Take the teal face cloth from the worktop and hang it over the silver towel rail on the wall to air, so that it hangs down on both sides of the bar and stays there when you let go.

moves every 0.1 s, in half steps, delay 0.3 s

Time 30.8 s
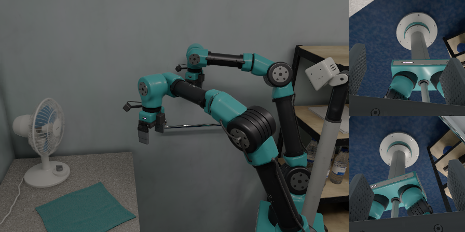C525 R525638622500600500552500586094 L478644517500600501551500586094

hold
R502494501 L496506501
R507484502501502504500 L490514503500502500493
R514464506500504508500 L479532506500506500500
R522442513501504510500 L465550510500510500492
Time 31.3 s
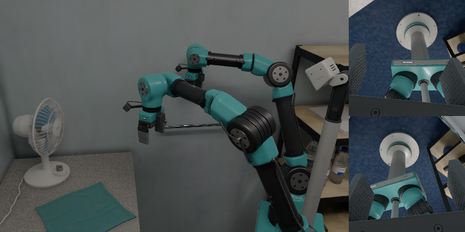C525 R525637622500600500552500586094 L478644517500600501551500586094

R532420518502506514500 L450572514500512500500
R545404519501508518500 L441588518500516500492
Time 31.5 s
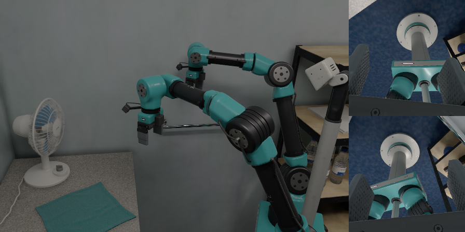C525 R526634622497600501553501585094 L476647517500600501553500585087

R553396521500508521500 L435598520500518500500
R560396521500508521500 L433600519500518500492
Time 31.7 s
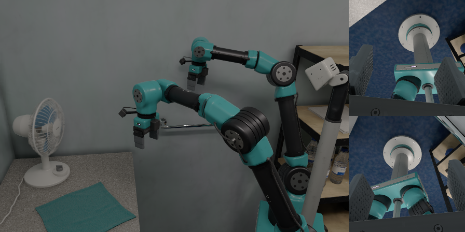C525 R530625624492600501555503584094 L471655519500600501557500582079

R568398521501508520500 L431602519500518500500
R574404519501508520500 L431602521500518500492
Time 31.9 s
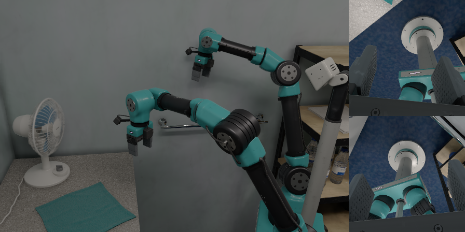C525 R536614626484599501557508582094 L464666521500600500563500578071

R579406518500508521500 L433604520501516502500
R583410515500508521500 L433608519501514502500
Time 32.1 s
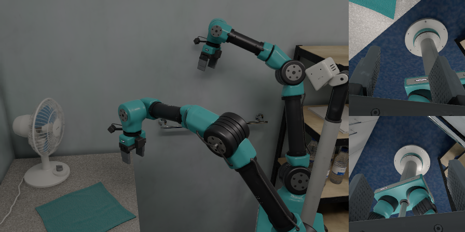C525 R541605628478598502558511581094 L458674523500600500566499575062

R574424513499506519500 L436604518501512502500
R565438511500506515500 L439604519500512500500
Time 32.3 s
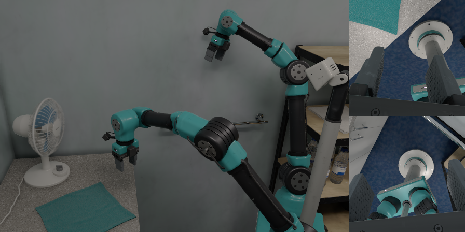C525 R552592630468595503560517578094 L449688526501600500572499569054

R550458507499504511500 L446594515500508500500
R533472506500502506500 L456584512501504502500
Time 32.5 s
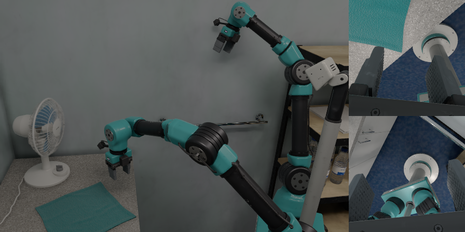C525 R561583632461592504560522577094 L441700528500600500575500566054

R517486502499502502500 L469558508501504502500
L481538507
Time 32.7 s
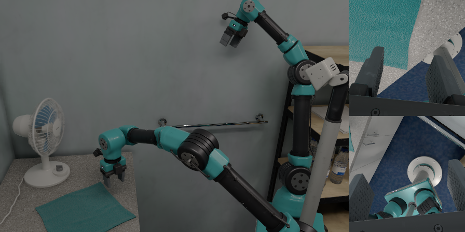C525 R566578633458590504560525576094 L435710529501600500578499563054

L490518503
L496508501
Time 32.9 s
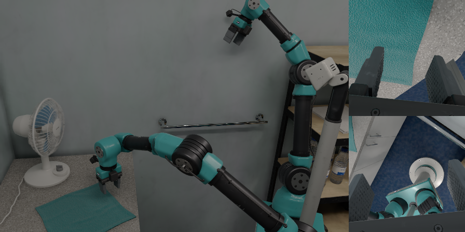C525 R568577633457590504561526575094 L432717530500600500579500562054

R500500500
hold
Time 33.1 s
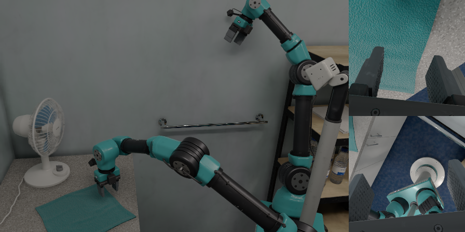C525 R569577633457590504561526575094 L431720531500600500579500562054

hold
L500506500
L500518500
L501532498
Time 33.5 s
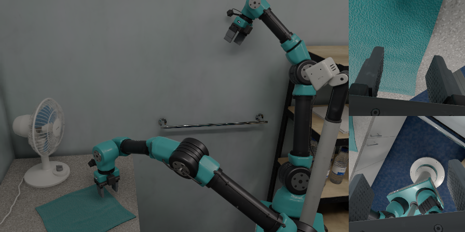C525 R569577633457590504561526575094 L430720531500600500579500562054

L503542497
L504542499
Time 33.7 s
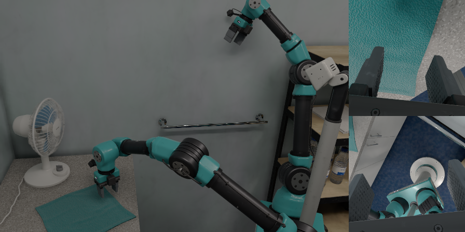C525 R569577633457590504561526575094 L430722531500600500579500562054

L502536499
L500528500
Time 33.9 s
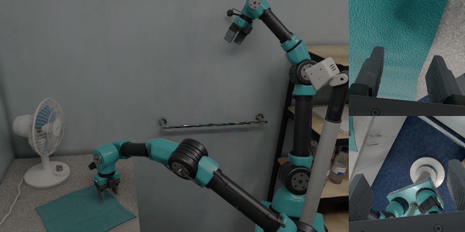C525 R569577633457590504561526575094 L431725530500600500579500562054

L500522500
L500514500
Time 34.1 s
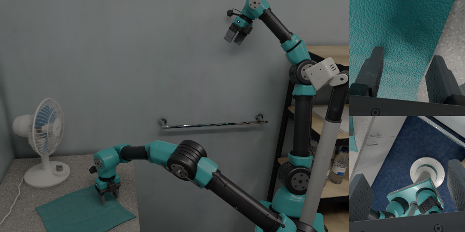C525 R569577633457590504561526575094 L431729530500600500579500562054

L500506500500500500497
L500504500500500500490
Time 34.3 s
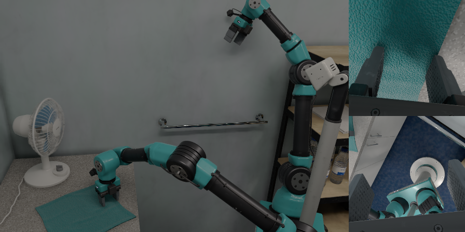C525 R569577633457590504561526575094 L431733530500600500579500562054

hold
L500504500500500500509
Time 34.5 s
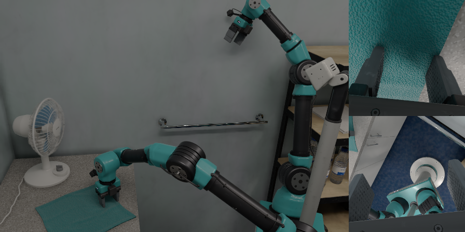C525 R569577633457590504561526575094 L431733530500600500579500562054

hold
hold
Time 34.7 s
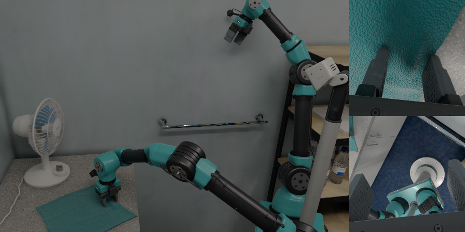C525 R569577633457590504561526575094 L431733530500600500579500562044

hold
L500506500
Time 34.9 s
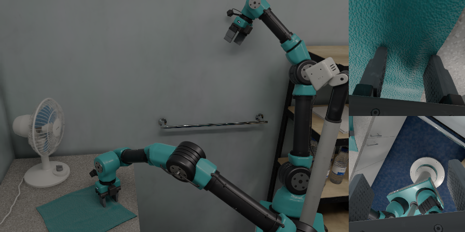C525 R569577633457590504561526575094 L431733530500600500579500562052

L500508500499500498490
L499508498499500498490
L500508500500500500490
L502508499500500500490
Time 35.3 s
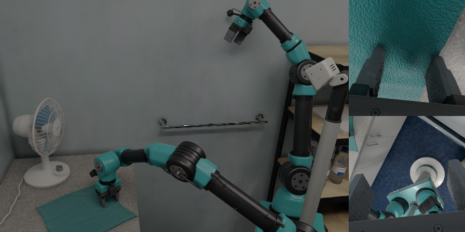C525 R569577633457590504561526575094 L431733530500600500579500562053

L502508499500500500490
L502508499499500498490
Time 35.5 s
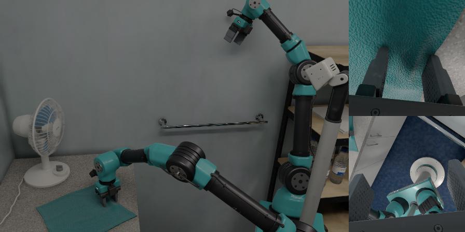C525 R569577633457590504561526575094 L431733530500600500579500562043

L500508500499500498490
L500508500500500500490
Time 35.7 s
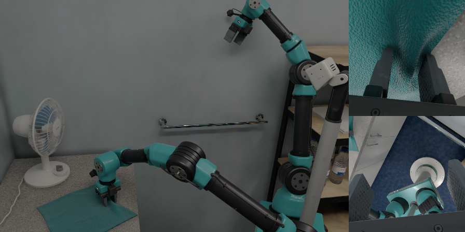C525 R569577633457590504561526575094 L431733530500600500579500562030

L502508499500500500490
L502508499499500498493
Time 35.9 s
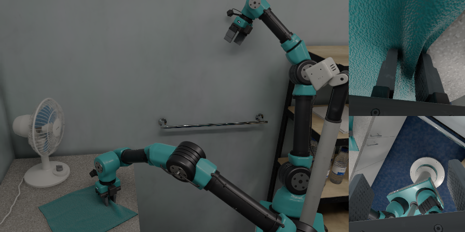C525 R569577633457590504561526575094 L431733530500600500579500562020

L500508500499500498495
hold
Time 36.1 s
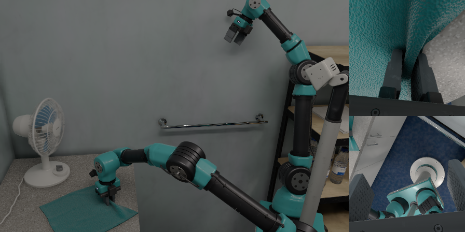C525 R569577633457590504561526575094 L431733530499600500579500562010

L502506499500500500500
L502498499
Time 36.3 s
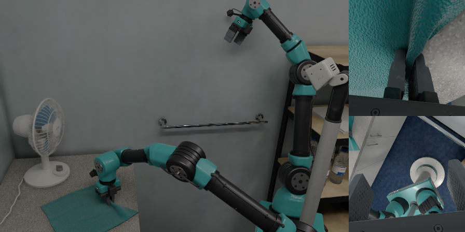C525 R569577633457590504561526575094 L431733530500600500579500562007

L502484501498500501500
L505460505499502502500
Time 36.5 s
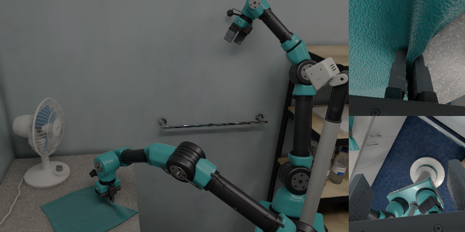C525 R569577633457590504561526575094 L431733530500600500579500562007

L508438506497502505500
L511424509496506507500
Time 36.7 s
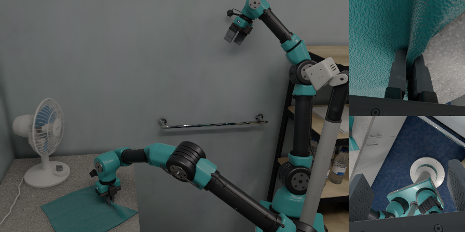C525 R569577633457590504561526575094 L431733530500600500578500562007

L514416513496510509500
L521406515495518512500
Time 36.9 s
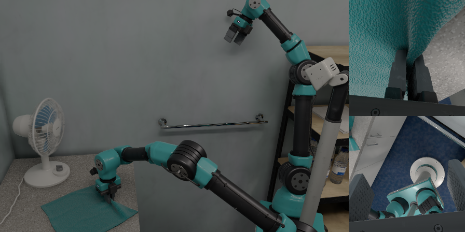C525 R569577633457590504561526575094 L432727531498600499579502561007

L524398520494526514500
L530390525495532518500
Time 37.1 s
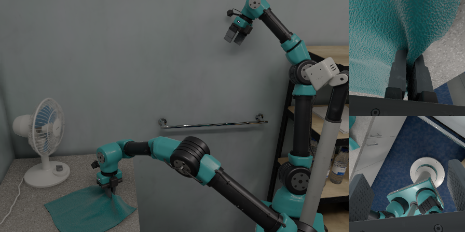C525 R569577633457590504561526575094 L433718532495600498580505559007

L532390526493536521500
L533390528493540521500
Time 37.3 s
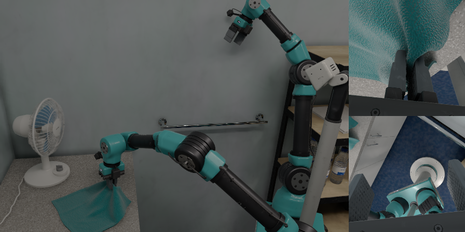C525 R569577633457590504561526575094 L435708534490599496584510553007

L533390530494540522500
L532392526494538522500
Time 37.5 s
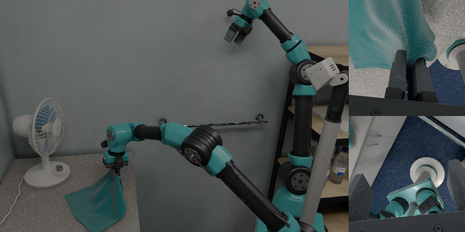C525 R569577633457590504561526575094 L439696537482598496589518541007

L532394526493538521500
L527412524494532516500
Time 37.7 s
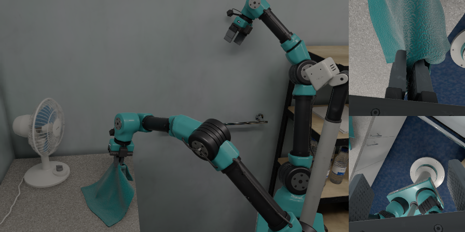C525 R569577633457590504561526575094 L443684540474596496593526527006

L522430519495524514500
L514454513498516509500
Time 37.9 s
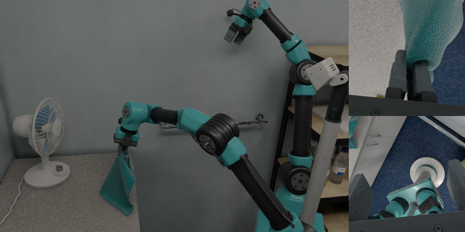C525 R569577633457590504561526575094 L446672543465594498593535512006

L508470508499510504500
L503486503499506502490
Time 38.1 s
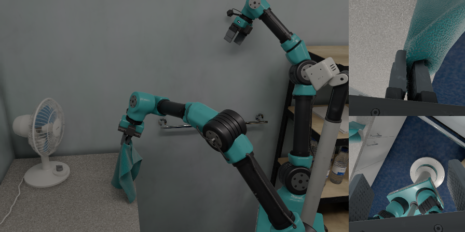C525 R569577633457590504561526575094 L449663545460591501591540501006

hold
hold
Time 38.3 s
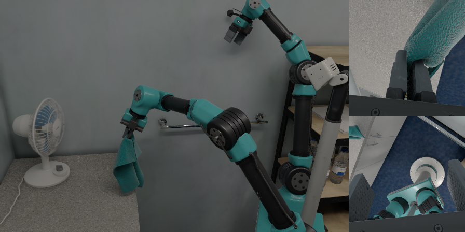C525 R569577633457590504561526575094 L450659546457590502590543497006

hold
hold
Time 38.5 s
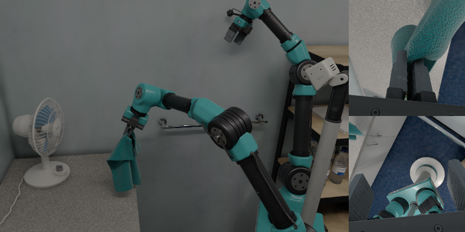C525 R569577633457590504561526575094 L451657546456590503590544494005

hold
hold
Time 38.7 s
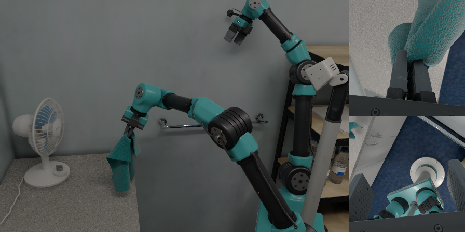C525 R569577633457590504561526575094 L451657546456590503590544494005

hold
hold
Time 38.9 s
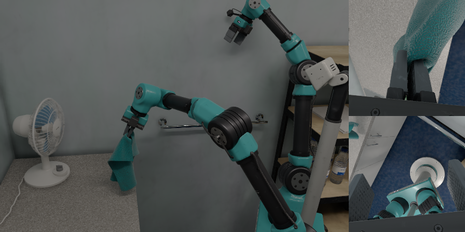C525 R569577633457590504561526575094 L451657546456590503590544494005

hold
hold
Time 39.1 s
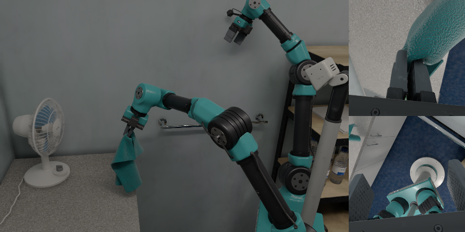C525 R569577633457590504561526575094 L451657546456590503590544494005

hold
hold
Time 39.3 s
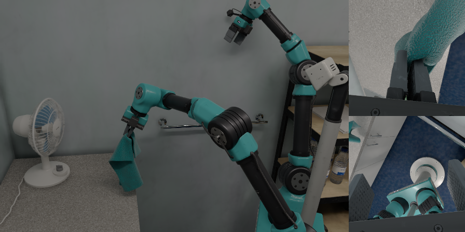C525 R569577633457590504561526575094 L451657546456590503590544494005

hold
hold
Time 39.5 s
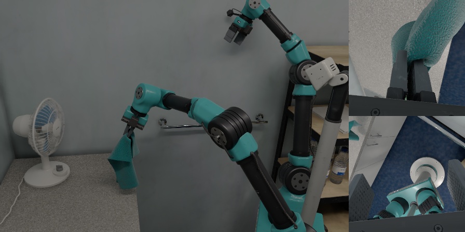C525 R569577633457590504561526575094 L451657546456590503590544494005

hold
hold
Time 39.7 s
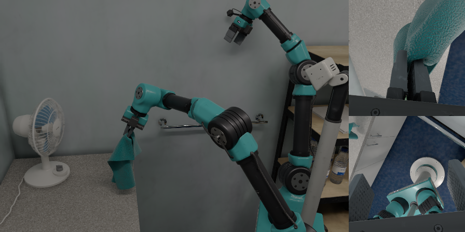C525 R569577633457590504561526575094 L451657546456590503590544494005

hold
hold
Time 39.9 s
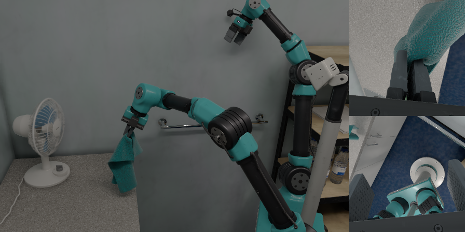C525 R569577633457590504561526575094 L451657546456590503590544494005

hold
hold
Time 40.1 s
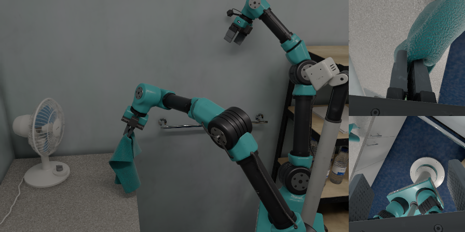C525 R569577633457590504561526575094 L451657546456590503590544494005

hold
hold
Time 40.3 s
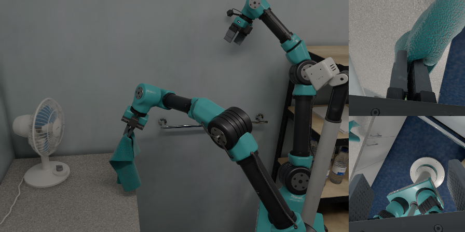C525 R569577633457590504561526575094 L451657546456590503590544494005

hold
hold
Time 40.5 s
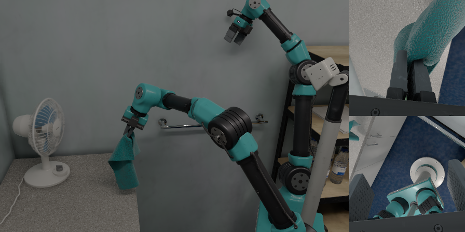C525 R569577633457590504561526575094 L451657546456590503590544494005

hold
hold
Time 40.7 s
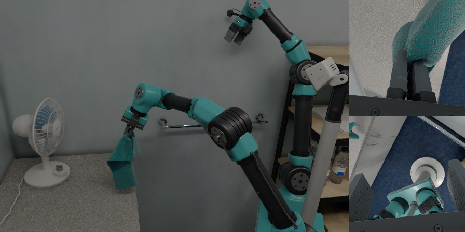C525 R569577633457590504561526575094 L451657546456590503590544494005

hold
hold
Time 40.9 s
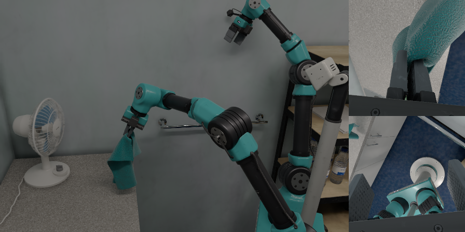C525 R569577633457590504561526575094 L451657546456590503590544494005

hold
hold
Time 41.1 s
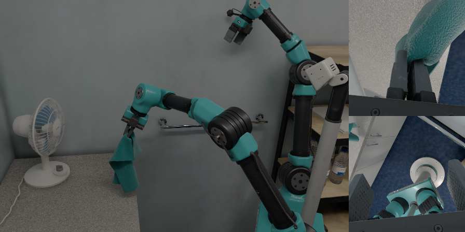C525 R569577633457590504561526575094 L451657546456590503590544494005

hold
hold
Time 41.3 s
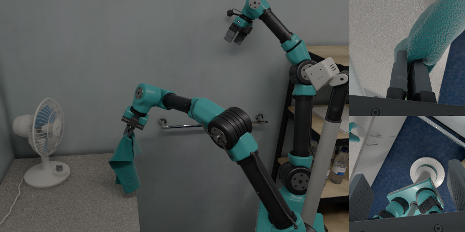C525 R569577633457590504561526575094 L451657546456590503590544494005

hold
hold
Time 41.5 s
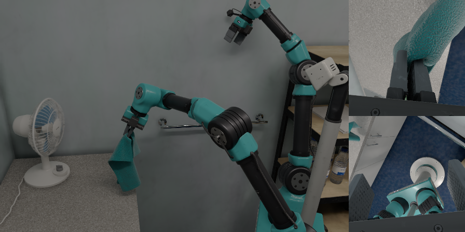C525 R569577633457590504561526575094 L451657546456590503590544494005

hold
hold
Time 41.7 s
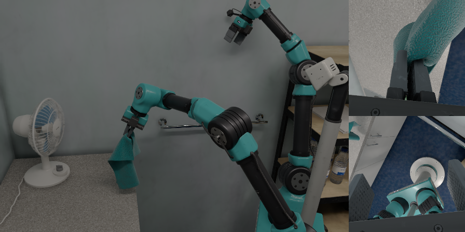C525 R569577633457590504561526575094 L451657546456590503590544494005

L508496508501504502500
L517490518503508503500
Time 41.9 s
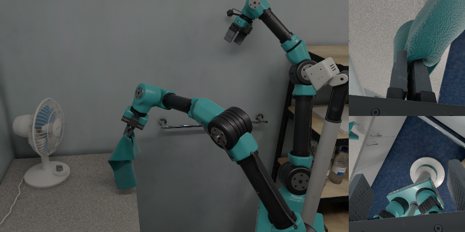C525 R569577633457590504561526575094 L451657546456590503590544494005

L533480530506514507500
L548472545509522510500
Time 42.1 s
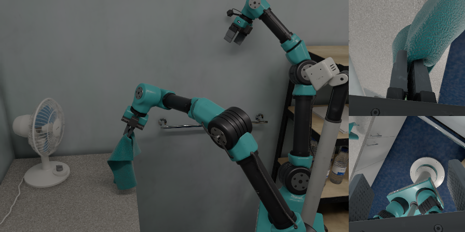C525 R569577633457590504561526575094 L451657547456590503590544494005

L565462561510530514500
L576458572512534515500
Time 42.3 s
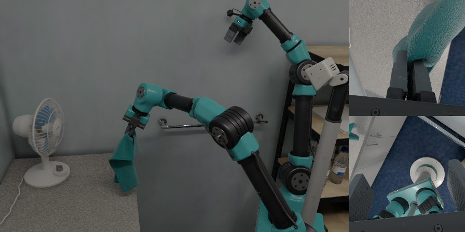C525 R569577633457590504561526575094 L453656549455589506589545491005

L584454579513536517500
L584452581513540517500
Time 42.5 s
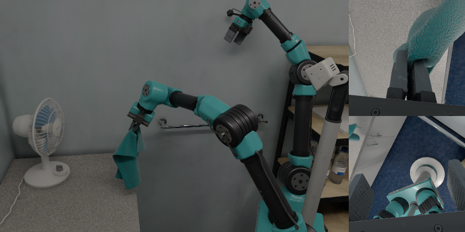C525 R569577633457590504561526575094 L459652555452587513585550485005

L586450580513540517500
L589450581515540517500
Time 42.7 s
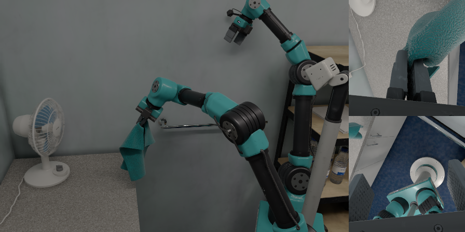C525 R569577633457590504561526575094 L466649561450584521581554479005

L589450581515538517500
L587450582515540519500
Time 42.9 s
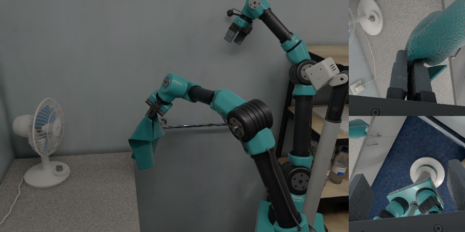C525 R569577633457590504561526575094 L477642572448578535572562468005

L588452579514540519500
L588452579513540517500
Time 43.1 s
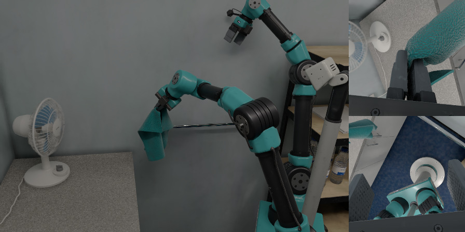C525 R569577633457590504561526575094 L487637580449573546563568462005

L591450581515538517500
L587452582515538517500
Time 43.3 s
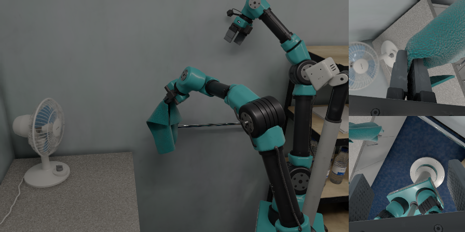C525 R569577633457590504561526575094 L496632589452567557552574457005

L583456589513538517500
L572466594512536513500
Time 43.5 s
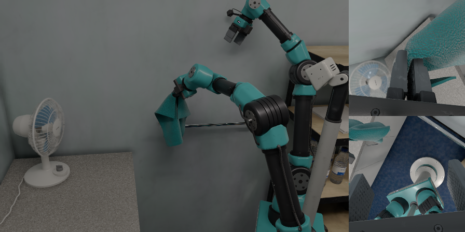C525 R569577633457590504561526575094 L506626598457561567541579454005

L558476598509530510500
L541486595506524507500
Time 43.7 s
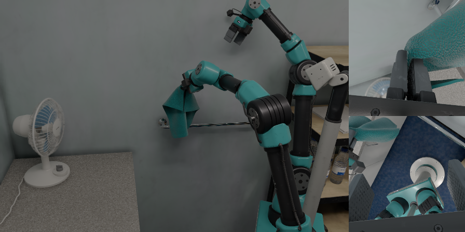C525 R569577633457590504561526575094 L514622604461556573532583454005

R501500502 L527498598504520505500
L515504602503516503500
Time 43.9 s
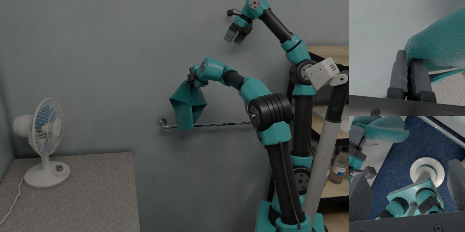C525 R569577633457590504561526575094 L523618617471550582519587454005

L509508595502514501500
L506510590502512499500
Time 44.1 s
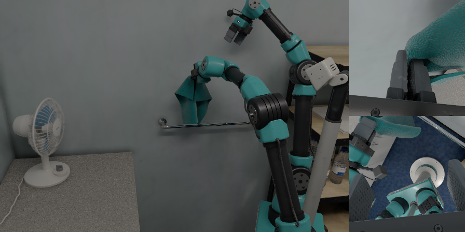C525 R569577633457590504561526575094 L527617625475549584515587454005

L504528576498510501500
L505552557494510500500
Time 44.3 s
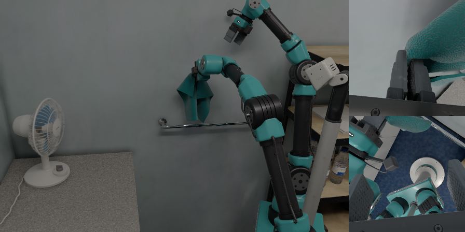C525 R569577633457590504561526575094 L528617636480548585511588454005

L503570534492508500500
L501580512489504499500
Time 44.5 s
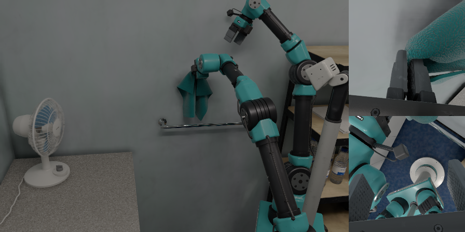C525 R569577633457590504561526575094 L529618646484548586509588453005

L499582498487504499500
L499586496485504500500
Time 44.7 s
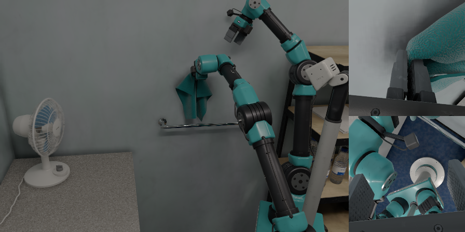C525 R569577633457590504561526575094 L530626654488550585507586450005

L499584498485504500500
L501586498485504498500
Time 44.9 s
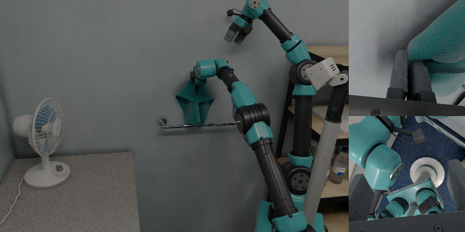C525 R569577633457590504561526575094 L530634654489554584507584447005

L501582498487502497500
L501576498489502499500
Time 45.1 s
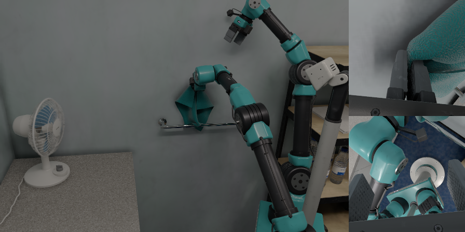C525 R569577633457590504561526575094 L530641654490557582507582444005

L502562499489502499500
L500540500491502498500
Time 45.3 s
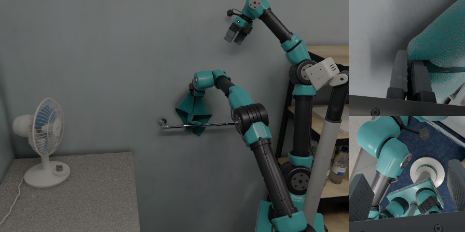C525 R569577633457590504561526575094 L530651654491561579506579439005

L500520500
hold
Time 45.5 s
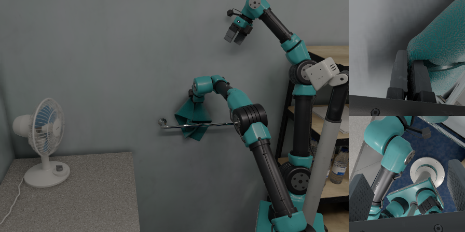C525 R569577633457590504561526575094 L530659654492564576506577436005

hold
hold
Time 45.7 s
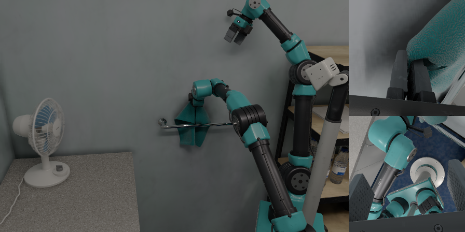C525 R569577633457590504561526575094 L530664654493567574506574434005

hold
hold
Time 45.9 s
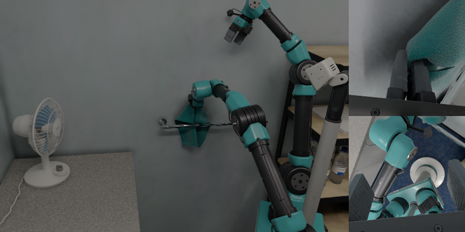C525 R569577633457590504561526575094 L530665654493567574506574433005

hold
hold
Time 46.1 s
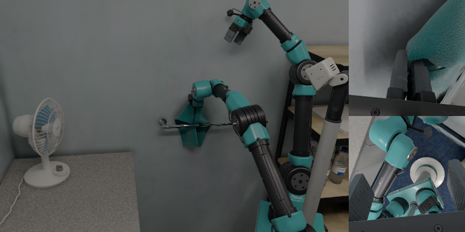C525 R569577633457590504561526575094 L530665654493567574506574433005

hold
hold
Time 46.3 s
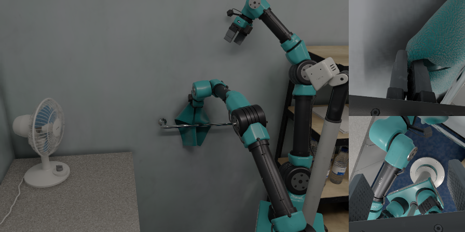C525 R569577633457590504561526575094 L530665654493567574506574433005

hold
hold
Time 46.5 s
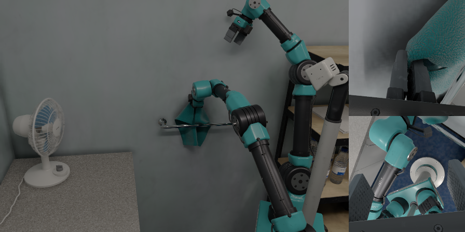C525 R569577633457590504561526575094 L530665654493567574506574433005

hold
hold
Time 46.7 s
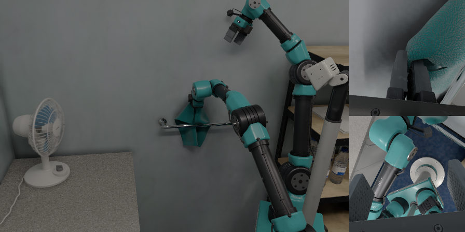C525 R569577633457590504561526575094 L530665654493567574506574433005

hold
hold
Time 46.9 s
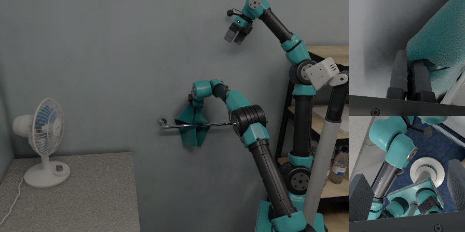C525 R569577633457590504561526575094 L530665654493567574506574433005

hold
hold
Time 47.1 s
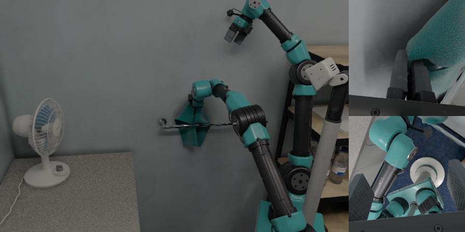C525 R569577633457590504561526575094 L530665654493567574506574433005

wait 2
L501502489
L505502474498502501500
L507500450498504501500
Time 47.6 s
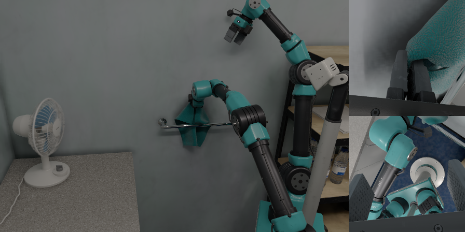C525 R569577633457590504561526575094 L530665654493567574506574433005

L511502433498506501500
L512510422498506501500
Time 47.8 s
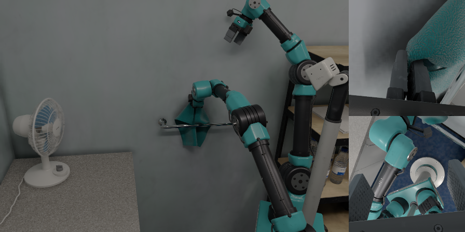C525 R569577633457590504561526575094 L530665653493567574506574433005

L512524422494506500500
L509536429489506499500
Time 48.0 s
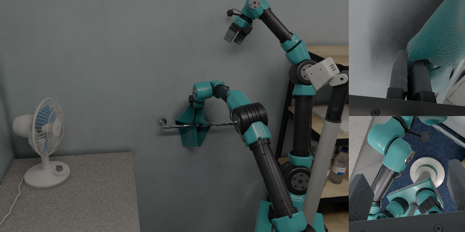C525 R569577633457590504561526575094 L531665646494567574505574433005

L510548437487504499500
L509556442485504500500
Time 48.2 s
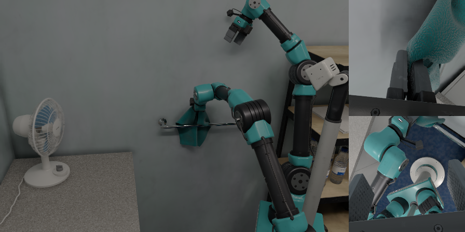C525 R569577633457590504561526575094 L533667638496567574503574433005

L508558446485506500500
L508560446485506500500
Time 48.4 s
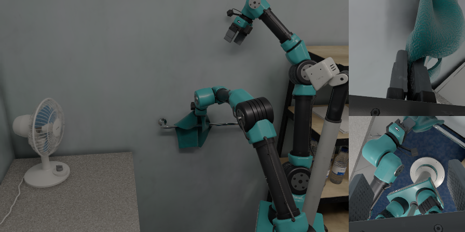C525 R569577633457590504561526575094 L534671630498570571502571430005

L507560450485504500500
L503568466484506500500
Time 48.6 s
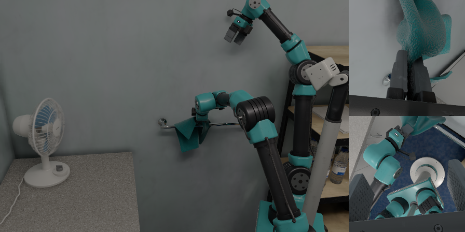C525 R569577633457590504561526575094 L535677624498573568501568427005

L499570490481506499500
L499572511481506499500
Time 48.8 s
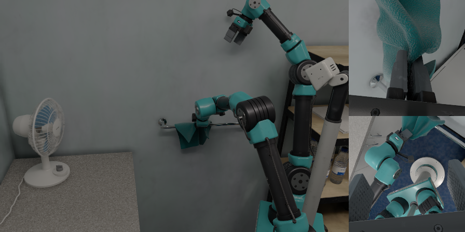C525 R569577633457590504561526575094 L536684618500577564500564423005

L498566523484506500500
L498548523488504501500
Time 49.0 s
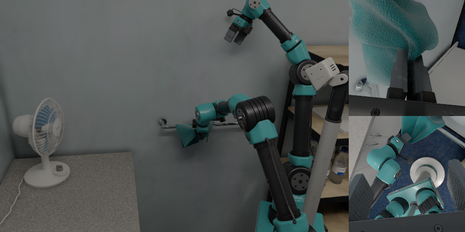C525 R569577633457590504561526575094 L536689616501579561498561421005

L498530515492502502500
L498514507
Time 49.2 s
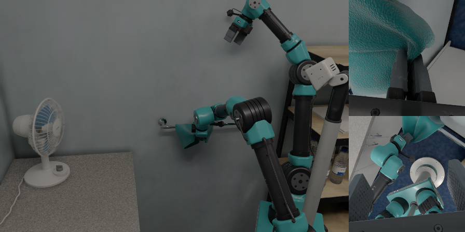C525 R569577633457590504561526575094 L535699617503584554496554416005

hold
L500500500
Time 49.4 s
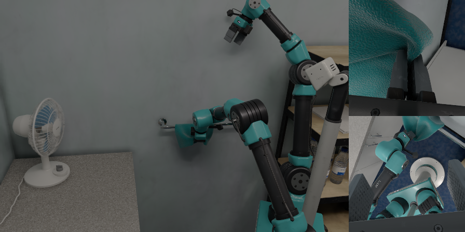C525 R569577633457590504561526575094 L535704620503586551495551414005

hold
hold
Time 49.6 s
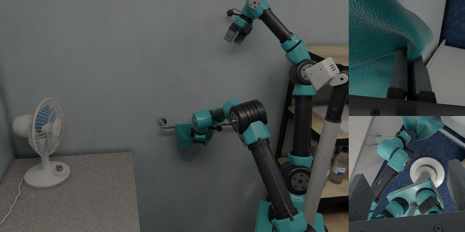C525 R569577633457590504561526575094 L535705620503586550495550414005

hold
hold
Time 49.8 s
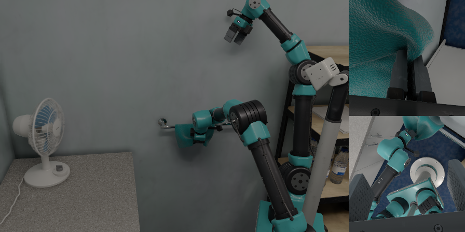C525 R569577633457590504561526575094 L535705620503586550495550414005

hold
hold
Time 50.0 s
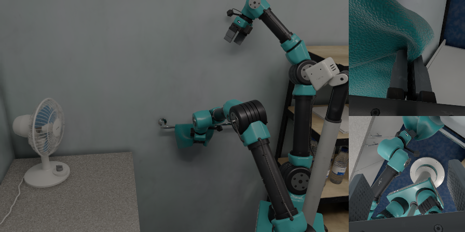C525 R569577633457590504561526575094 L535705620503586550495550414005

hold
hold
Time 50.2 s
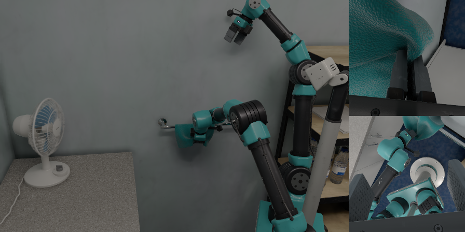C525 R569577633457590504561526575094 L535705620503586550495550414005

hold
hold
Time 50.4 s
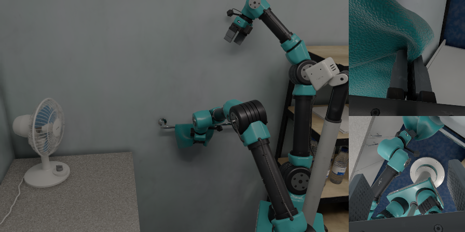C525 R569577633457590504561526575094 L535705620503586550495550414005

hold
hold
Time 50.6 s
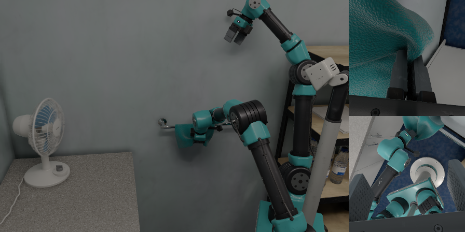C525 R569577633457590504561526575094 L535705620503586550495550414005

hold
hold
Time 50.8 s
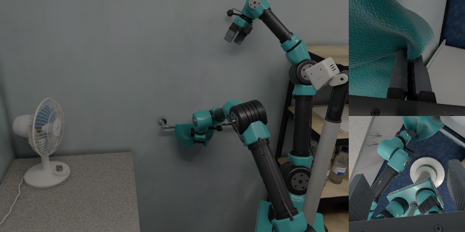C525 R569577633457590504561526575094 L535705620503586550495550414005

hold
hold
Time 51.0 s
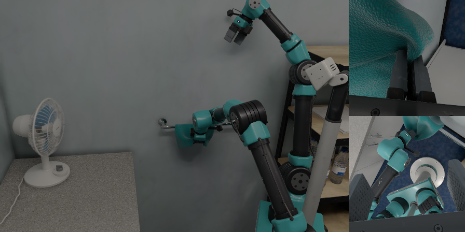C525 R569577633457590504561526575094 L535705620503586550495550414005

hold
hold
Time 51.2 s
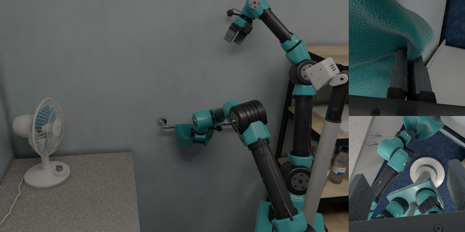C525 R569577633457590504561526575094 L535705620503586550495550414005

hold
hold
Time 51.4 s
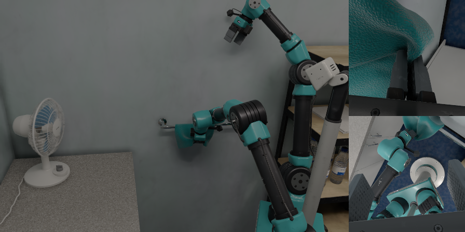C525 R569577633457590504561526575094 L535705620503586550495550414005

hold
L500500500500500500540
L500500500500500500540
L499500498498500499540
L500500500498500501538
L500500500500500500500
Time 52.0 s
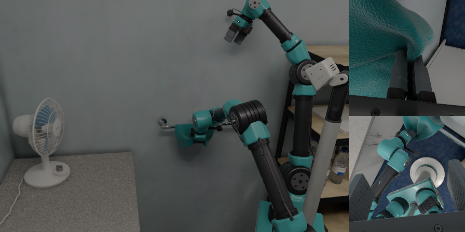C525 R569577633457590504561526575094 L535705620503586550495551414008

hold
hold
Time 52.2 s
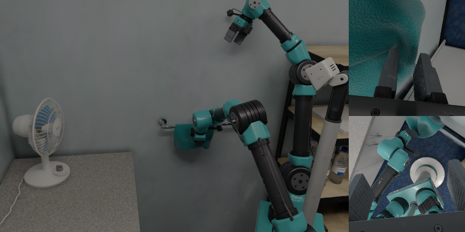C525 R569577633457590504561526575094 L535705620503587550495550413026

hold
L499498498
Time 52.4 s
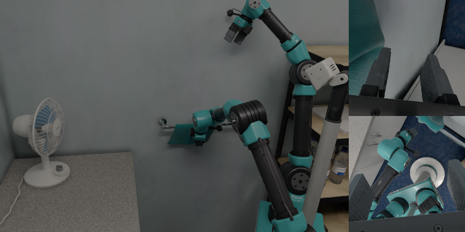C525 R569577633457590504561526575094 L535705620503587550495550413044

L498492492
L497484482
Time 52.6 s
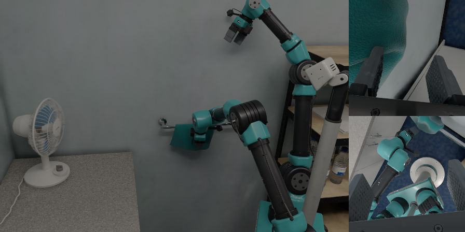C525 R569577633457590504561526575094 L535705620503587550495550413055

L493474469
L491462459
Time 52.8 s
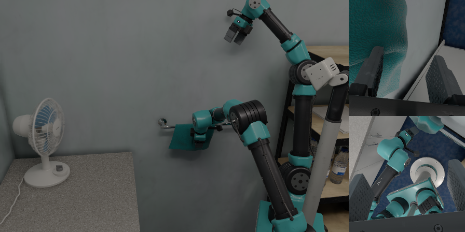C525 R569577633457590504561526575094 L535705620503587550495550413055

L487448454
L485438454
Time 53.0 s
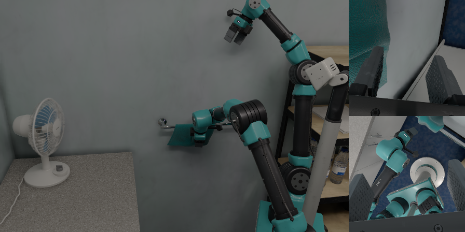C525 R569577633457590504561526575094 L535702617503587550495550414055

L480426458
L478422465
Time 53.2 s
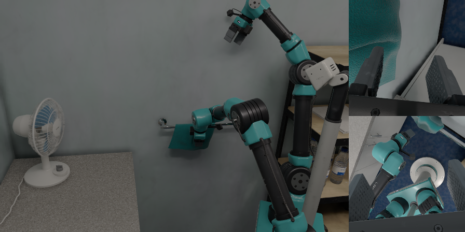C525 R569577633457590504561526575094 L533698613503587550495550414055

L480434474
L486450481
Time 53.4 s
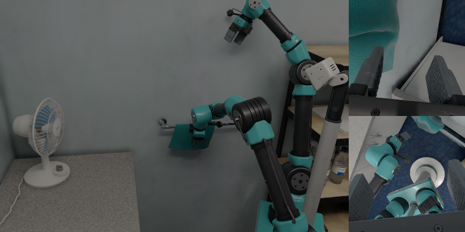C525 R569577633457590504561526575094 L532690608503587550495550414055

L491466488
L494480493
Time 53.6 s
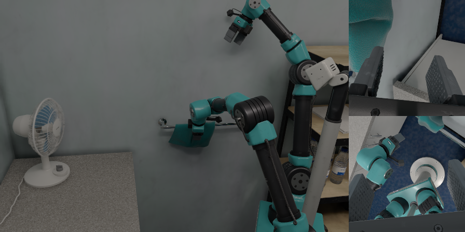C525 R569577633457590504561526575094 L529682604503586550495550414055

L498494499
L499498498
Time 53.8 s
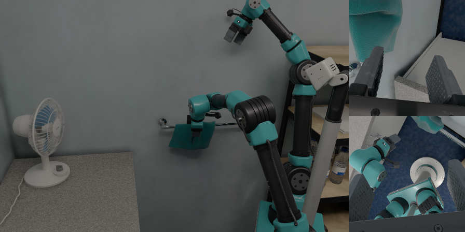C525 R569577633457590504561526575094 L528677602503587550495550414055

hold
hold
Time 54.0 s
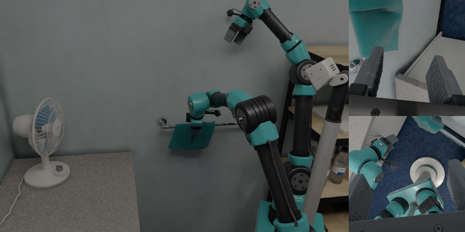C525 R569577633457590504561526575094 L527676602503587550495550414055

hold
hold
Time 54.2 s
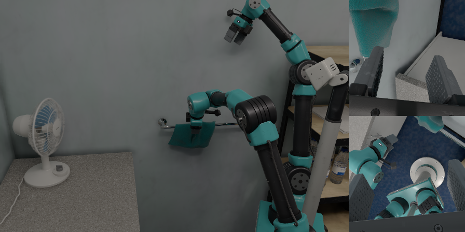C525 R569577633457590504561526575094 L527676601503587550495550414055

hold
hold
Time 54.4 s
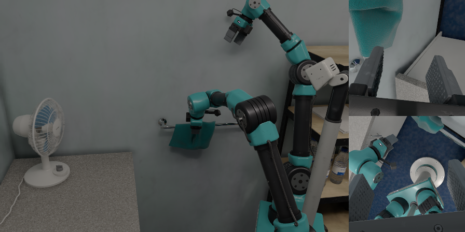C525 R569577633457590504561526575094 L527676601503587550495550413055

hold
hold
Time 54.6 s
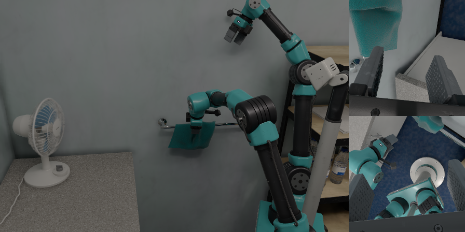C525 R569577633457590504561526575094 L527676601503587550495550413055

hold
hold
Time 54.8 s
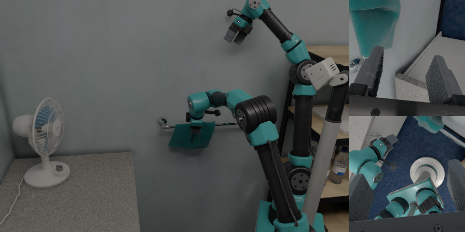C525 R569577633457590504561526575094 L527676601503587550495550413055

hold
hold
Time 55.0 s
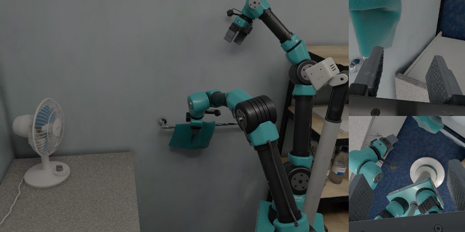C525 R569577633457590504561526575094 L527676601503587550495550413055

hold
hold
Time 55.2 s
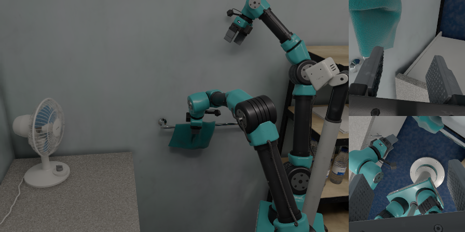C525 R569577633457590504561526575094 L527676601503587550495550413055

hold
hold
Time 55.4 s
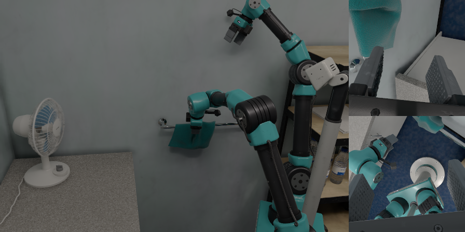C525 R569577633457590504561526575094 L527676601503587550495550413055

hold
hold
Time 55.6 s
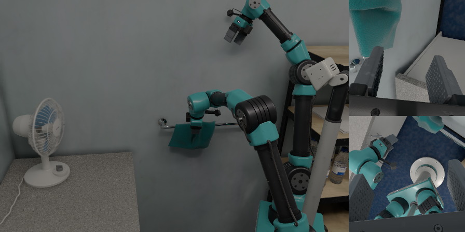C525 R569577633457590504561526575094 L527676601503587550495550413055

hold
hold
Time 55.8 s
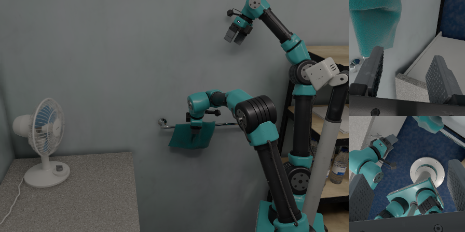C525 R569577633457590504561526575094 L527676601503587550495550413055

done
